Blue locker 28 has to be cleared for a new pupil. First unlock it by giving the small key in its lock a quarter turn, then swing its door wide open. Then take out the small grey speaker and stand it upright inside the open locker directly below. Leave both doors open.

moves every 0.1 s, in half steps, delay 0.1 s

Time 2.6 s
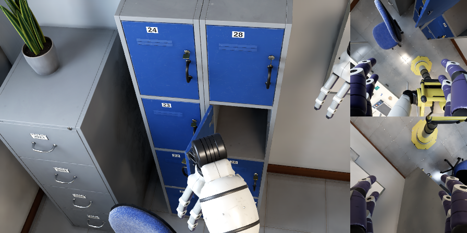C553 R633832515500600500422500438202t529383735i529616735m471616735r471384735e721805460 L494832405500600500578500562202t529617735i529383734m471383734r471617734e528805307

hold
R500494500 L501494498
R501480498e501482498 L501480498e501482498
R501464498e502462497 L501464498e504462498
R502450497e501452496 L503450499e504452501
R501446498e494456498 L503446499e503456507
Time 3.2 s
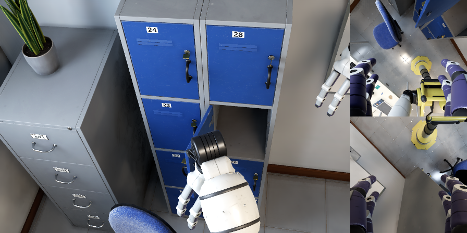C553 R634826515500600500422500438202t529383735i529616735m471616735r471384735e720801460 L494826404500600500578500562202t529617735i529383734m471383734r471617734e528801307

R498450503e496458499 L498450503e502458504
R498458503e497458501 L497458501e502458501
R500458500e498456499 L497458501e502456501
R500462500e504456498 L500462500e501456496
R499478502e509462497 L499476502e500462493
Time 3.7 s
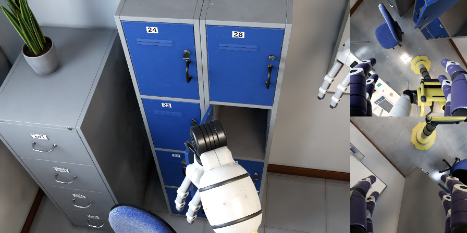C553 R634813515500600500422500438202t529383735i529616735m471616735r471384735e719790460 L494813404500600500578500562202t529617735i529383734m471383734r471617734e529790309

L499494502
hold
hold
hold
hold
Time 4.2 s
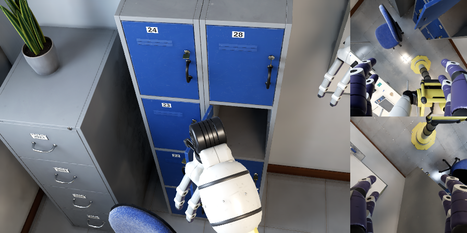C553 R633812515500600500422500438202t529383735i529616735m471616735r471384735e720785459 L494812405500600500578500562202t529617735i529383734m471383734r471617734e529785308

L515486517511504502500t500489500i500511500m500511500r500489500e486504486
L527470535523510505500t500488500i500512500m500512500r500488500e470512473
L537458546531514508500t500489500i500511500m500511500r500489500e463516466
R501498498 L542456549535514509500t500493500i500511500m500511500r500489500e459518464
L543456555536516507500t500495500i500511500m500511500r500489500e456522466
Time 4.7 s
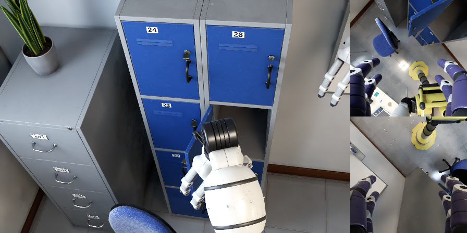C553 R633812515500600500422500438202t529383735i529616735m471616735r471384735e720785459 L500805413496599515583495556182t529604735i529396735m471396735r471604735e524787304

L542456552537516505500t500495500i500511500m500511500r500489500e452526468
L541454554540516505500t500494500i500511500m500511500r500489500e445530471
L542454552540516505500t500492500i500511500m500511500r500489500e442534476
L541456554539516507500t500492500i500511500m500511500r500489500e440536482
L541458554537516505500t500492500i500511500m500511500r500489500e440538489
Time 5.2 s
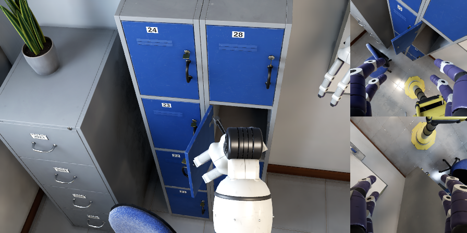C553 R633811515500600500422500438202t529383735i529616735m471616735r471384735e720785459 L511793428492589545590487542153t529593735i529414735m471414735r471586735e514792299

L541458554537518505500t500492500i500511500m500511500r500489500e438542495
L541456554540518505500t500491500i500512500m500512500r500489500e438544500
L538456554540518505500t500490500i500512500m500512500r500488500e449538493
L541458554539518507500t500490500i500512500m500512500r500488500
L541458554539518507500t500490500i500512500m500512500r500488500
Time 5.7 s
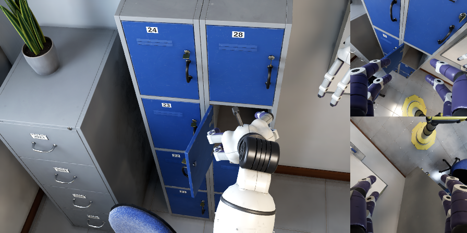C553 R633812515500600500422500438202t529383735i529616735m471616735r471384735e720785459 L521782444494570571596483524121t529579735i529432735m471432735r471569735e501800299

L541458554539516507500t500491500i500512500m500512500r500488500
L537458556539516507500t500490500i500512500m500512500r500488500
L540458555539518507500t500489500i500512500m500512500r500488500
L540460555539518507500t500488500i500512500m500512500r500488500e469526496
L539460557539518507500t500488500i500512500m500512500r500488500e471524500
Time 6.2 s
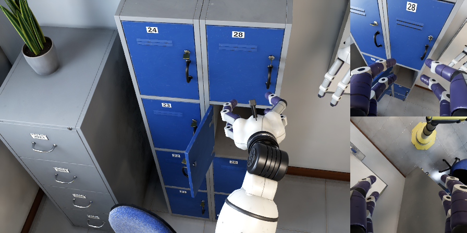C553 R633812515500600500422500438202t529383735i529616735m471616735r471384735e720785459 L532770459501545589599486506087t529562735i529450735m471450735r471551735e496805298

L539460557539518507500t500488500i500513500m500513500r500487500e472526506
L539460557539518507500t500487500i500513500m500513500r500487500e471528512
L538460559541518508500t500487500i500513500m500513500r500487500e472528520
L539460557541518508500t500487500i500513500m500513500r500487500e475524524
L533466548534516506500t500487500i500512500m500512500r500488500
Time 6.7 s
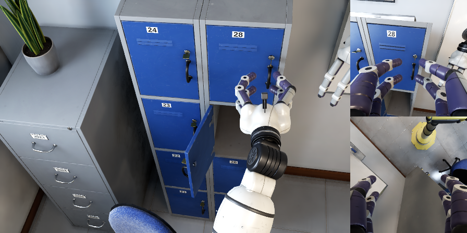C553 R633812515500600500422500438202t529383735i529616735m471616735r471384735e720785459 L543758475512515598599495489048t529542735i529469735m471469735r471532735e491809302

L526474537528512504500t500487500i500506500m500506500r500494500
L516486520518508502500t500487500i500504500m500504500r500495500
L506494506t500497498i500505498m500505498r500495498
Lt500492496i500515494m500515494r500484494
Lt500496499i500504499m500504499r500496499
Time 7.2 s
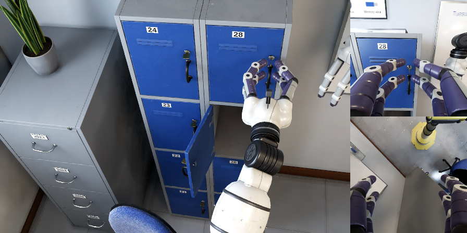C553 R633812515500600500422500438202t529383735i529616735m471616735r471384735e720785459 L548752481518500598598500482020t529526734i529480734m471480734r471520734e488812307

Lt500489498i500510496m500510496r500490496
Lt500485495i500517493m500517493r500484493
L502500504t500501502i500492503m500492503r500508503
L507498522i500487505m500489504
L512498544
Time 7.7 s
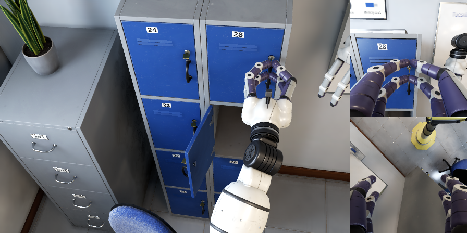C553 R633811515500600500422500438202t529383735i529616735m471616735r471384735e720785459 L548752482519500598598500481003t529516732i529488731m471487732r471513732e488812307

L514500555t500503501
L512500551t500497500i500503500m500503500r500497500
L507498540t500494498i500507498m500508498r500492497
L505498532t500496500i500503500m500504500r500496500
L503500521t500494498i500509497m500509497r500490497
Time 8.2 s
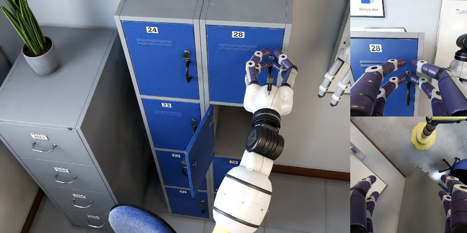C553 R633811515500600500422500438202t529383735i529616735m471616735r471384735e720785459 L551752494519501598598500481007t529516734i529484733m471484733r471516733e492810318

Lt500502501i500498501m500498501r500502501
Lt500501501i500498501m500498501r500502501
L499498497t500498501i500500502m500501502
Lm500503501
Lt500495500i500504500m500504500
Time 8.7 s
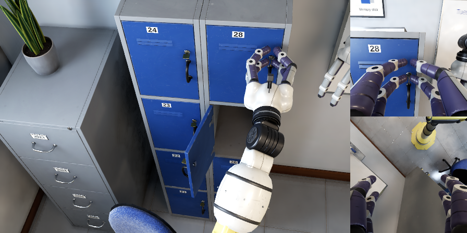C553 R633812515500600500422500438202t529383735i529616735m471616735r471384735e720785459 L551752496519500598598500481004t529514734i529485734m471485734r471516734e493810320

Lt500496500i500505500m500505500
Lt500499500i500503499m500503499r500497499
Lt500493496i500512494m500513494r500487495
Lt500485492i500523488m500523488r500476489
Lt500479489i500531483m500531483r500469484
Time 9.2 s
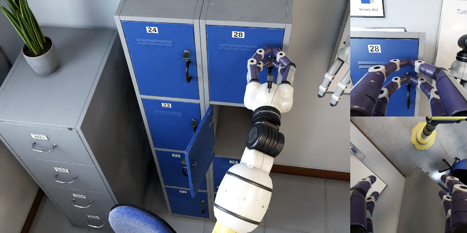C553 R633812515500600500422500438202t529383735i529616735m471616735r471384735e720785459 L551752496519500598598500481000t529510734i529490733m471490734r471513733e493810320

Li500530485
L500500500499500497500r500471485
L496500499497500483500i500529485e504496493
L491500499494500465500
L488502499490500453500
L487504501488500446500
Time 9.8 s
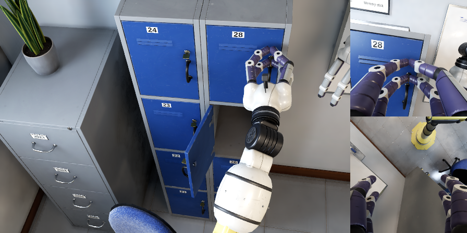C553 R633812515500600500422500438202t529383735i529616735m471616735r471384735e720785459 L550752496519500598597483482000t529509733i529490733m471490733r471512733e493809319

L487506501490500443500
L487506501490500443500e502494487
L490508501490500443500e503492488
L490508501487500443500e503494488
L491510499489500445500e506494487
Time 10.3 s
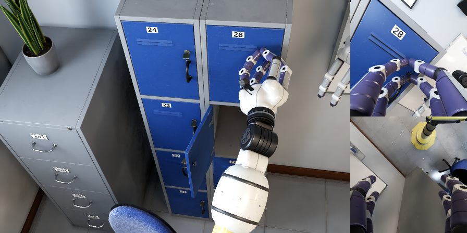C553 R633812515500600500422500438202t529383735i529616735m471616735r471384735e720785459 L547754497519499598575436485000t529509733i529490733m471490733r471512733e493809317

L493510500489500445500e506492487
L496512499490500443500e507492486
L496512499489500445500e508490484
L497512498489500445500e511488483
L498512499489500445500e513486484
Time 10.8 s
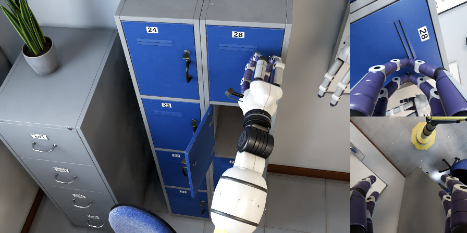C553 R633812515500600500422500438202t529383735i529616735m471616735r471384735e720785459 L544757497519500598533406493000t529509733i529490733m471490733r471511733e495807313

L501512498489500445500e514486483
L502512497489500445500e515484484
L504510498489500447500e517484485
L504508498490500457500e516486487
L504504498495500475500
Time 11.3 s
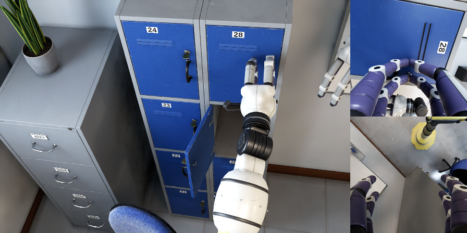C553 R633812515500600500422500438202t529383735i529616735m471616735r471384735e720785459 L544761497519500598483401503000t529509733i529490733m471490733r471512733e498803309

hold
L502498497498500499500
hold
hold
L501500498
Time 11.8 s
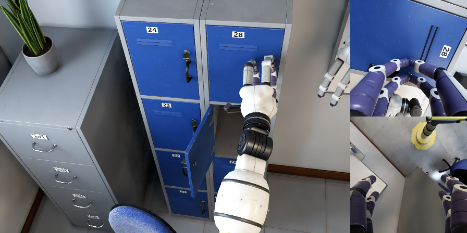C553 R633812515500600500422500438202t529383735i529616735m471616735r471384735e720785459 L544761497519500598476403505000t529509733i529490733m471490733r471512733e500802308

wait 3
Lm500530484
Lt500485492i500523488m500524488r500477489
Lt500496497i500508496m500509495r500491496
Lt500506501i500495501m500495500r500503501
Lt500507502i500492502m500493502r500505502
L500500500m500493502r500506502
L498500499t500504501i500494501m500493501r500506501
L495500482m500497500r500503500
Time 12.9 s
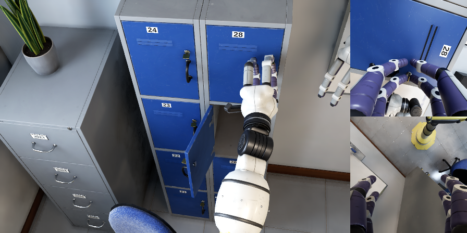C553 R633812515500600500422500438202t529383735i529616735m471616735r471384735e720785459 L545761497519500598476403505006t529516735i529484734m471484735r471516734e500802308

L493498457t500503500i500497500m500498500r500502500
L492500444502500508500t500507500i500493500m500495500r500505500
L494508448503500521500i500494500
L499518468507500540500r500504500
L505526489510500557500m500498500
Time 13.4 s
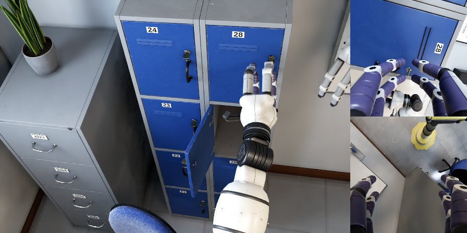C553 R633811515500600500422500438202t529383735i529616735m471616735r471384735e720785459 L543761487518499598483402503021t529524735i529477735m471477735r471523735e497804298

L510532499511502567500
L509534501512502573500
L507530500513500571500
L510530499513500571500e491508499
L513528499512500568500e492506497
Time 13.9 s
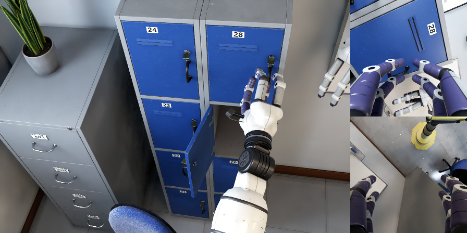C553 R633812515500600500422500438202t529383735i529616735m471616735r471384735e720785459 L545769485519500598542410492024t529525735i529475735m471476735r471524735e492808297

L512532501513500571500e491508499
L507532500512500568500e491508499
L510532499512502568500e494508498
L510530499511500570500e486512503
L509530501511500567500e477522513
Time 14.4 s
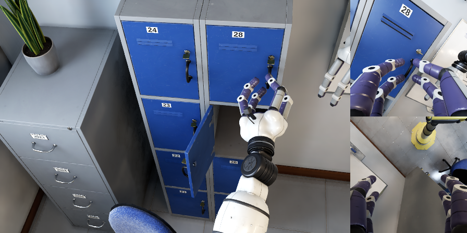C553 R633812515500600500422500438202t529383735i529616735m471616735r471384735e720785459 L547777485519499598588456483024t529525735i529475735m471475735r471524735e491809296

L508524513510500554500e484514521
L511520527506502538500t500496500i500504500m500504500r500496500
L513510538505502522500t500497499i500504499m500504499r500496499
L510502540t500497500i500502500m500503500r500497500
L506500528t500495500i500505500m500505500r500495500
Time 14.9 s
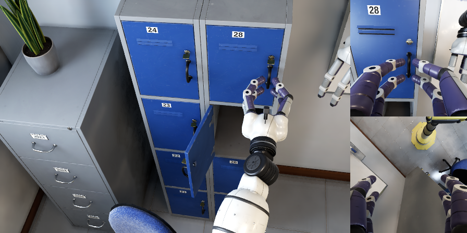C553 R633812515500600500422500438202t529383735i529616735m471616735r471384735e720785459 L550782490519500598598500481019t529522735i529478734m471478735r471522735e489811302

L501498510
Lt500495500i500505500m500505500r500495500
Lt500495500i500505500m500505500r500495500
Lt500499500i500505500m500505500r500499500
Lt500498499i500502499m500503499r500497499
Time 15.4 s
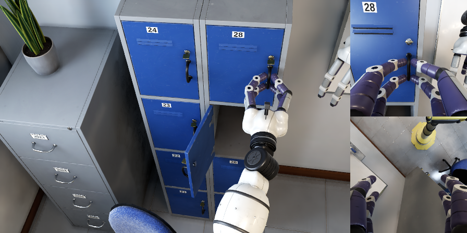C553 R633811515500600500422500438202t529383735i529616735m471616735r471384735e720785459 L551782493519500598598500481008t529517735i529483735m471483735r471517735e490811305

Lt500494497i500508496m500508496r500491496
Lt500489495i500513494m500514493r500484493
Lt500488495i500515494m500516493r500482493
Li500515494r500483493
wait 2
L492500480500502500500
L480500458500504500500
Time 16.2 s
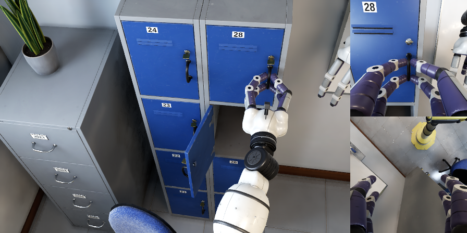C553 R633812515500600500422500438202t529383735i529616735m471616735r471384735e720785459 L551782493519500598598500481005t529515734i529485734m471485734r471516734e490811305

L462500434500508500500
L449500421498510499500
L439500419498512499500
L432500426500512500500e427598466
L427500437500512500500e433600475
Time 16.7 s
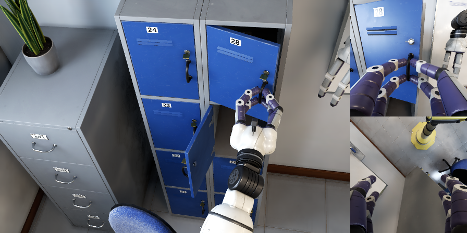C553 R633811515500600500422500438202t529383735i529616735m471616735r471384735e720785459 L540782475526500597597500474005t529515734i529484735m471484735r471515734e478823293

L422500444498512499500i500517493m500518492r500486495e441596485
L413500450498514499500e446594491
L407500455500512500500
L403500465500512500500
L405500473498510499500
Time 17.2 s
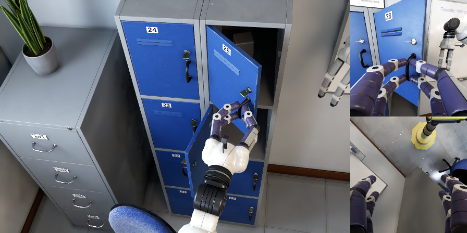C553 R633811515500600500422500438202t529383735i529616735m471616735r471384735e720785459 L520782460536500593593501464005t529514733i529483735m471483735r471514734e464847288

L419502485499508497500t500491497i500518491m500519491
L438502495499506497500
L466502501
L484502506
hold
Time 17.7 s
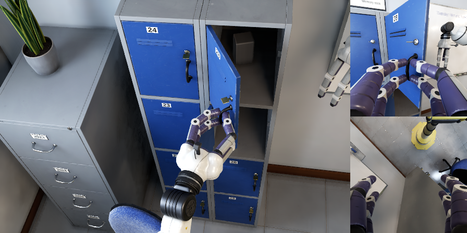C553 R633811515500600500422500438202t529383735i529616735m471616735r471384735e720785459 L505782455544499590590501456006t529516734i529484734m471484735r471515734e458859291

hold
L499500502500500500500
Lt501489496i500515493m500517492
hold
hold
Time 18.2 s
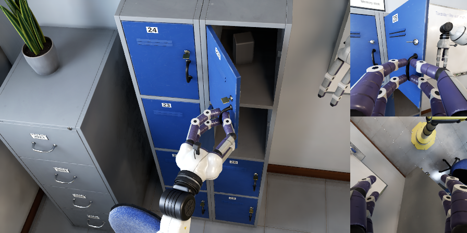C553 R633812515500600500422500438202t529383735i529616735m471616735r471384735e720785459 L505782455545499590590501455005t529515734i529485734m471485734r471515734e458860291

Lt501491497i500514495m500515494r500487495
L497500505498496499500t500496499i500506498m500506498r500495498
L494500506t500501500i500499500m500499500r500501500
L496502507498496499500t500503500i500497500m500497500r500503500
L496502507498496499500t500504500i500495500m500495500r500504500
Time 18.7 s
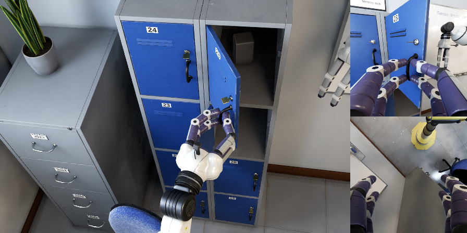C553 R633811515500600500422500438202t529383735i529616735m471616735r471384735e720785459 L505782455543499590590501457008t528517735i529484734m471484735r471517735e458860291

Lt501509500i500490500m500490500r500509500
Lt501509499i500492500m500492500r500509499
Lt501507499i500495500r500508499
Lr500503500
Lt500499500r500499500
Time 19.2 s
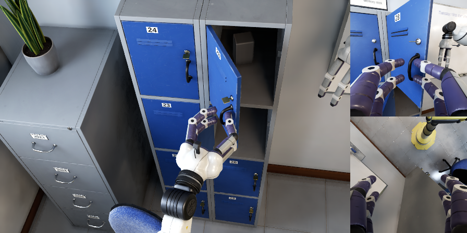C553 R634812515500600500422500438202t529383735i529616735m471616735r471384735e720785459 L505783456542500591591500458028t529528734i529474734m471474735r471528734e458859291

L499500494t500497501
L491500482r500498500
L485500464
L501500448498494499500
L532502444497488501500
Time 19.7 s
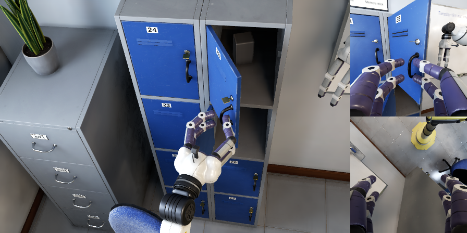C553 R633812515500600500422500438202t529383735i529616735m471616735r471384735e720785460 L503782451541500591591500459025t529526735i529474734m471474735r471526734e458860287

L570502453496480502500e519474436
L596506468493476503500e519466460
L609508481492474502500e519458489
L606508491492472502500e521446509
L604508506493472503500
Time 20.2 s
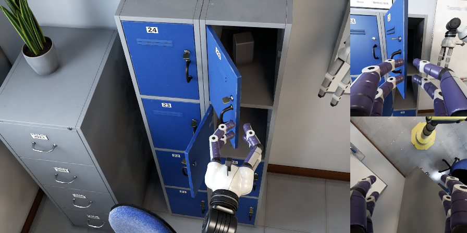C553 R633812515500600500422500438202t529383735i529616735m471616735r471384735e720785460 L522784442523504597597499477026t529526735i529474734m471474735r471526734e462854276

L598510536493472503500
L586516569493474503500
L557518598494478501500e544412586
L537520611497482501500e542426595
L524520612497484501500e540440599
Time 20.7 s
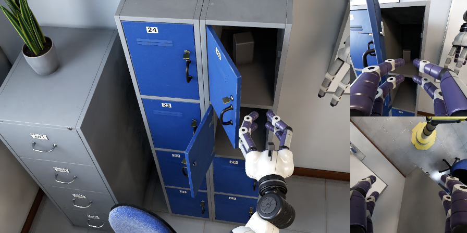C553 R633812515500600500422500438202t529383735i529616735m471616735r471384735e720785459 L542788458499509600600499501026t529526735i529474734m471474735r471526734e472832289

L506518603497486501500e532458589
L474518583494490501500e517482562
L437516555494494501500e496508528
L411514522496496499500e479526496
L403512505496500499500e470536480
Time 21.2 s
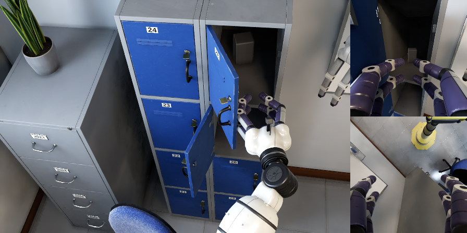C553 R634812515500600500422500438202t529383735i529616735m471616735r471384735e720785459 L536792479489513598599500511026t529526735i529474734m471474735r471526734e478823308

L402510503496502499500e471538478
L405512509494500498500e477532485
L412512516494500498500
L422510516494498498500
L443508510496498499500
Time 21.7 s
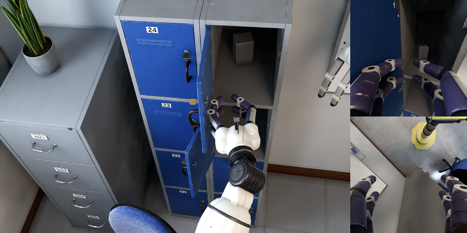C553 R633812515500600500422500438202t529383735i529616735m471616735r471384735e720785459 L512795481490519598600500510026t529526735i529474734m471474735r471526734e472832305

L467504507497498501500
L486502503
hold
hold
hold
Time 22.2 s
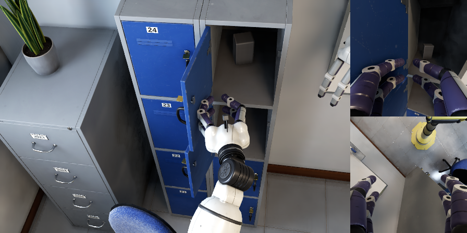C553 R633812515500600500422500438202t529383735i529616735m471616735r471384735e720785460 L505796482490521597599500510025t529526735i529474734m471474735r471526734e471834305

L519502522497502501500
L540506545494504498500t500506500i500494500m500495500r500505500e519478544
L560512569489506498500t500518500i500482500m500483500r500517500e530468568
L569512577488508499500t500528500i500471500m500472500r500528500e533470577
L568512581490508501500t500524500i500475500m500475500r500525500e536472586
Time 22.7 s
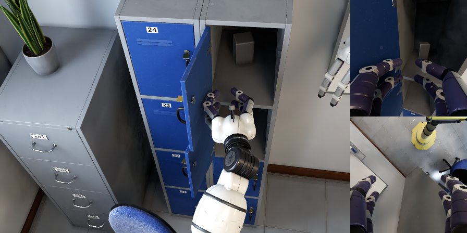C553 R634812515500600500422500438202t529383735i529616735m471616735r471384735e720785459 L514798492494526596600500507048t529538735i529464735m471464735r471536734e474830313

L562514587492508502500r500516500e540478589
L554514593493506500500e540484591
L545516599496504499500e541492594
L532514603498504499500m500499500e540498591
L524516605500504500500t500506500i500494500m500494500r500505500e541504590
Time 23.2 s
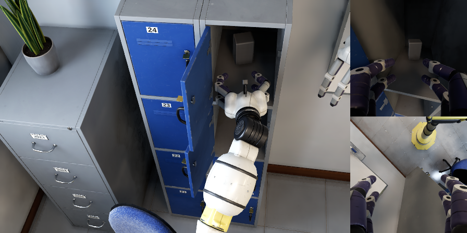C553 R633812515500600500422500438202t529383735i529616735m471616735r471384735e720785459 L529803516500535594600500500087t529556735i529444734m471444735r471556734e485825338

L518516608500502500500t500509500i500491500m500491500r500509500
L514516603502500501500
L510512583m500495500
L505506558
L500500529
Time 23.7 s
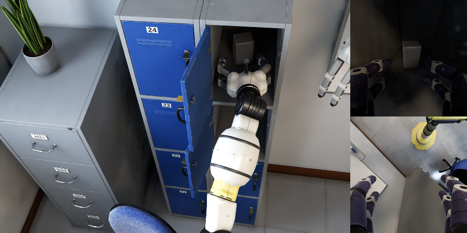C553 R633812515500600500422500438202t529383735i529616735m471616735r471384735e720785459 L533807541502538593600500497104t529565735i529435734m471435735r471565734e497827361

L499498509
hold
hold
hold
L508504524
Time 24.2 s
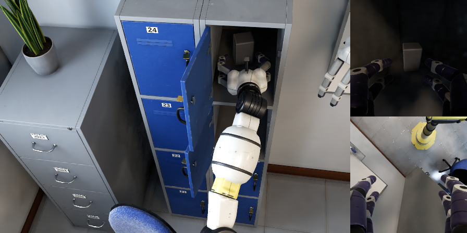C553 R633812515500600500422500438202t529383735i529616735m471616735r471384735e720785460 L533807543501536593600500499104t529565735i529435734m471435735r471565734e498827364

L516508549
L519514570
L514510574
L507506569
L505500565t500495500i500505500m500505500r500495500
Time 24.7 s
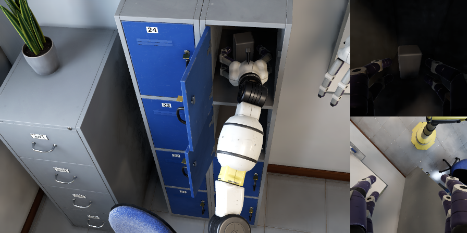C553 R633812515500600500422500438202t529383735i529616735m471616735r471384735e720785459 L536809558502537593600500498104t529565735i529435734m471435735r471565734e507830375

L504502560
L500502550t500495500i500505500m500505500r500495500
L500500529t500499500i500501500m500501500r500499500
L499498509t500493499i500509499m500509499r500491499
Lt500498500i500503500m500503500r500497500
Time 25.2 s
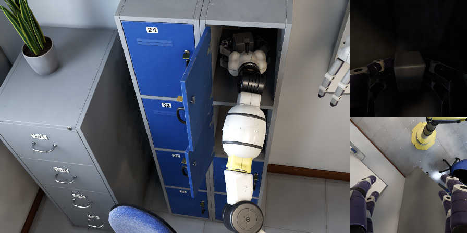C553 R633812515500600500422500438202t529383735i529616735m471616735r471384735e720785459 L537810570502537593600500498095t529560735i529440734m471439735r471560734e519833388

Lt500493499i500509499m500509499r500491499
Lt500496500i500504500m500504500r500496500
Lt500495500i500504500m500505500
Lt500496501i500499501m500504501r500502501
Lt500495500m500504500
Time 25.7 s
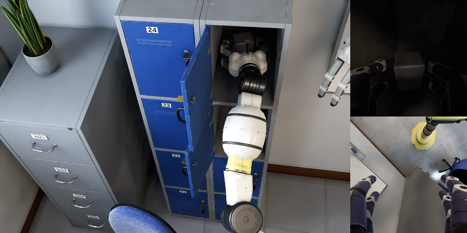C553 R633812515500600500422500438202t529383735i529616735m471616735r471384735e720785460 L537809569501536593600500499079t529552734i529447734m471449734r471554734e518833387

Lt500499500m500505500
Lt500492498i500513498m500512498r500487498
Lt500483496i500526495m500525494r500474495
Lt500475493i500535491m500535490r500464491
Lr500466491
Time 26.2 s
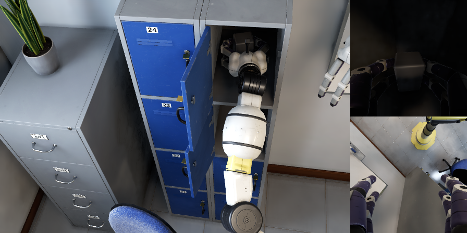C553 R633812515500600500422500438202t529383735i529616735m471616735r471384735e720785460 L537809569501536593600500499074t529549734i529449734m471451734r471551734e518833387

hold
Lr500468492
hold
L501496498
L500482486
L500468467
L495466439
L491476415
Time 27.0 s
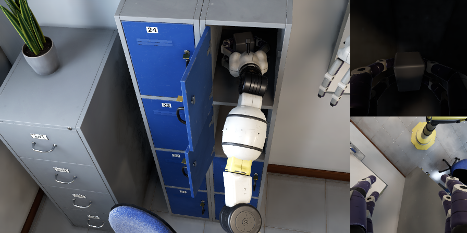C553 R633812515500600500422500438202t529383735i529616735m471616735r471384735e720785460 L537805565501535594600500499074t529548734i529449734m471451734r471551734e517831385

L486490402498502499500
L484492394e426482408
L485494389e430486406
L484492386e435492409
L482494390e440498413
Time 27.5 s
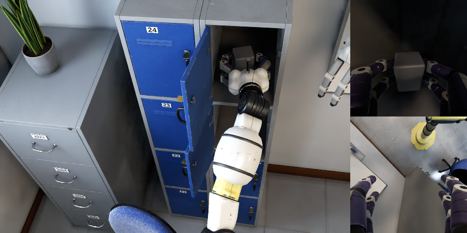C553 R633812515500600500422500438202t529383735i529616735m471616735r471384735e720785460 L534803538500534594600501500074t529548734i529449734m471451734r471551734e498825362

L481496391494506498500e446500414
L481496391
L479496390
L478500392
L480508393
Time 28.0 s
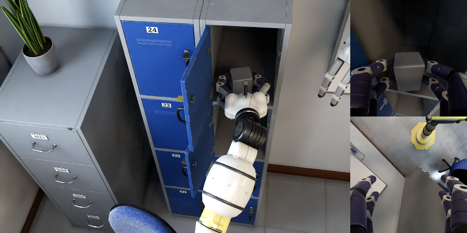C553 R633812515500600500422500438202t529383735i529616735m471616735r471384735e720785460 L528802509502534594600500498074t529548734i529449734m471451734r471551734e484826337

L481522394
L481540401e461528414
L483562417e462536420
L486582433e463542430
L491600456e466546446
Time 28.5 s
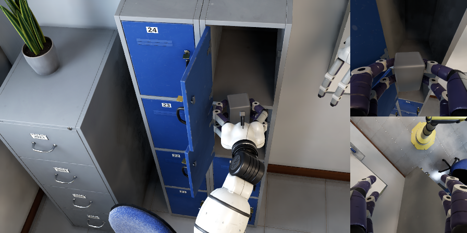C553 R633812515500600500422500438202t529383735i529616735m471616735r471384735e720785460 L524812484502534594600500498074t529548734i529449734m471451734r471551734e472833313

L494606472e469546460
L498610489e472546474
L498610496e477542485
L500616500e478544490
L500612500497502501500e479542491
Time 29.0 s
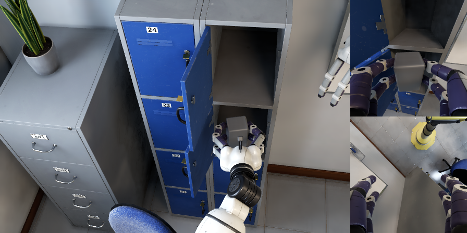C553 R633812515500600500422500438202t529383735i529616735m471616735r471384735e720785460 L523840479502535594600500498074t529548734i529449734m471451734r471551734e464845303

L500608500e481540492
L500608500e480544494
L500612500e481548500
L500610500e482550502
L501610506e483550508
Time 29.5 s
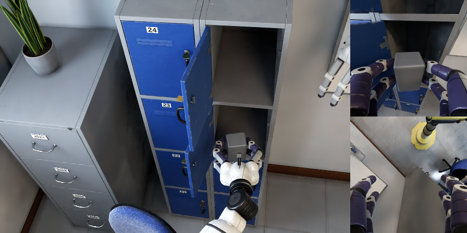C553 R633812515500600500422500438202t529383735i529616735m471616735r471384735e720785460 L523869479502535594600501497074t529548734i529449734m471451734r471551734e459857301

L504608512e485548516
L506606528e486548532
L508598542e490546548
L512590561e495540569
L514574577498500499500e501538585
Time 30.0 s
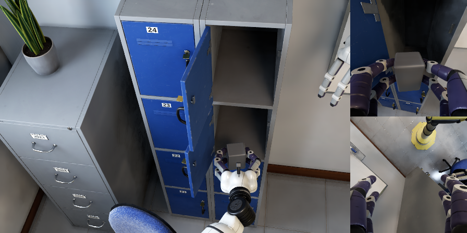C553 R633811515500600500422500438202t529383735i529616735m471616735r471384735e720785460 L524897486503536593600500497074t529548734i529449734m471451734r471551734e455870308

L517552590e509526595
L519538599e516518599
L520522604e524510602
L519514606e527510600
L519510609e533504599
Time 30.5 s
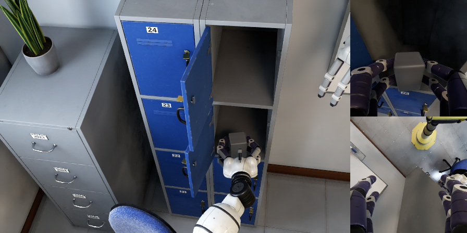C553 R633812515500600500422500438202t529383735i529616735m471616735r471384735e720785459 L529909511504537593600500496074t529548734i529449734m471451734r471551734e458877333

L517508605e535508593
L516510592e532514581
L512514575e528518566
L509520552e520522547
L505522532e510524528
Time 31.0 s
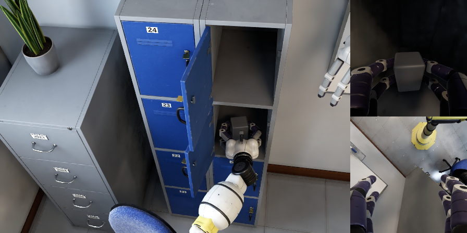C553 R633812515500600500422500438202t529383735i529616735m471616735r471384735e720785459 L533913535504537593600500496074t529548734i529449734m471451734r471551734e467878356

L501514513e502520511
Le499510502
hold
hold
hold
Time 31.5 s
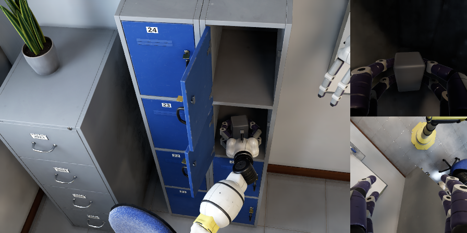C553 R633812515500600500422500438202t529383735i529616735m471616735r471384735e720785460 L533916538503536593600500497074t529548734i529449734m471451734r471551734e468882359

hold
L500500500
L500504500
L500510500
L500512500502500501500
L500510500
L500498500
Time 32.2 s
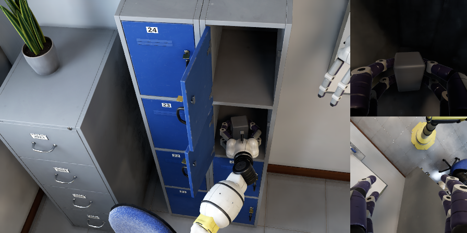C553 R633812515500600500422500438202t529383735i529616735m471616735r471384735e720785460 L533917538503536593600500497074t529548734i529449734m471451734r471551734e468883359

L500498500498500499500
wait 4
Lt500489498i500518497m500518496r500484497
Lt500501500i500501500m500501500r500499500
Lt500502500i500498500m500498500r500502500
Lt500504500i500496500m500496500r500504500
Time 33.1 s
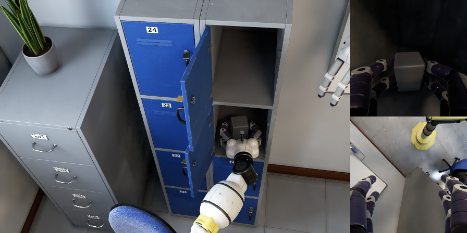C553 R633812515500600500422500438202t529383735i529616735m471616735r471384735e720785460 L533917538503536593600500497075t529550734i529449735m471451735r471552734e468883359

Lt500509500i500491500m500489500r500509500
Lt500510500i500491500m500489500r500509500
Lt500506500i500495500m500493500r500504500
Li500499500
L498500489t500507500i500494500m500493500r500506500
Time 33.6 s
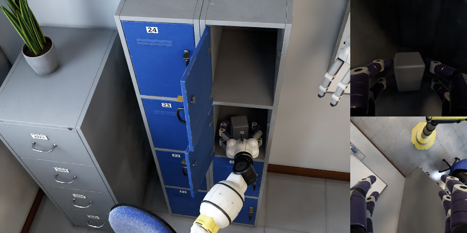C553 R633812515500600500422500438202t529383735i529616735m471616735r471384735e720785460 L533917538503536593600500497096t530560734i529439735m471439735r471561734e468883359

L494498465
L490494443i500494500
L489492433
L488490427e474486437
L489486426
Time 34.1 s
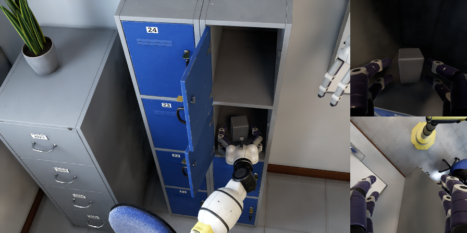C553 R633812515500600500422500438202t529383735i529616735m471616735r471384735e720785460 L531916527503535593600500497108t530567734i529433735m471433735r471567734e463884351

L488480420497500501500
L488478410496500499500
L487472407494502498500
L488470406493502500500e483460410
L490472407493500500500e488458413
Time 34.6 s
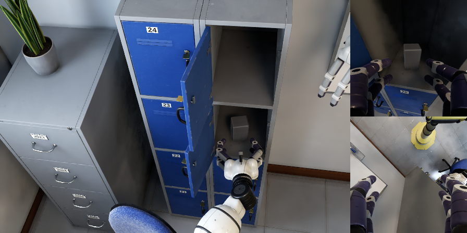C553 R633812515500600500422500438202t529383735i529616735m471616735r471384735e720785460 L528911505503536593600500497108t530567734i529433735m471433735r471567734e457880331

L490472407493500500500e491466412
L489474418e496472423
L492482440
L496490466496500499500
L499496487496500499500
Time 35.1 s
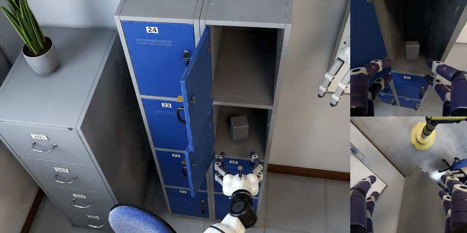C553 R633811515500600500422500438202t529383735i529616735m471616735r471384735e720785460 L525904483503539592600500497109t530567734i529433735m471433735r471567734e454874310

L501498498
hold
hold
hold
hold
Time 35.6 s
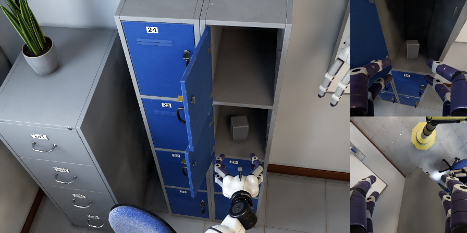C553 R633812515500600500422500438202t529383735i529616735m471616735r471384735e720785460 L525904481503541591600500497109t530567734i529433735m471433735r471567734e455872308

hold
hold
hold
hold
hold
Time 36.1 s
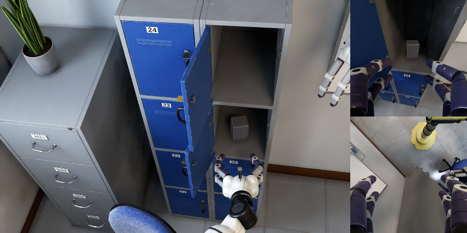C553 R633812515500600500422500438202t529383735i529616735m471616735r471384735e720785460 L525904481503541591600500497109t530567734i529433735m471433735r471567734e455872308

hold
hold
hold
hold
hold
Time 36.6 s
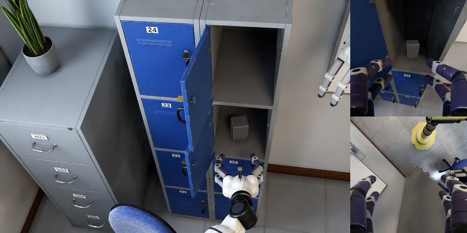C553 R633812515500600500422500438202t529383735i529616735m471616735r471384735e720785460 L525904481503541591600500497109t530567734i529433735m471433735r471567734e455872308

done
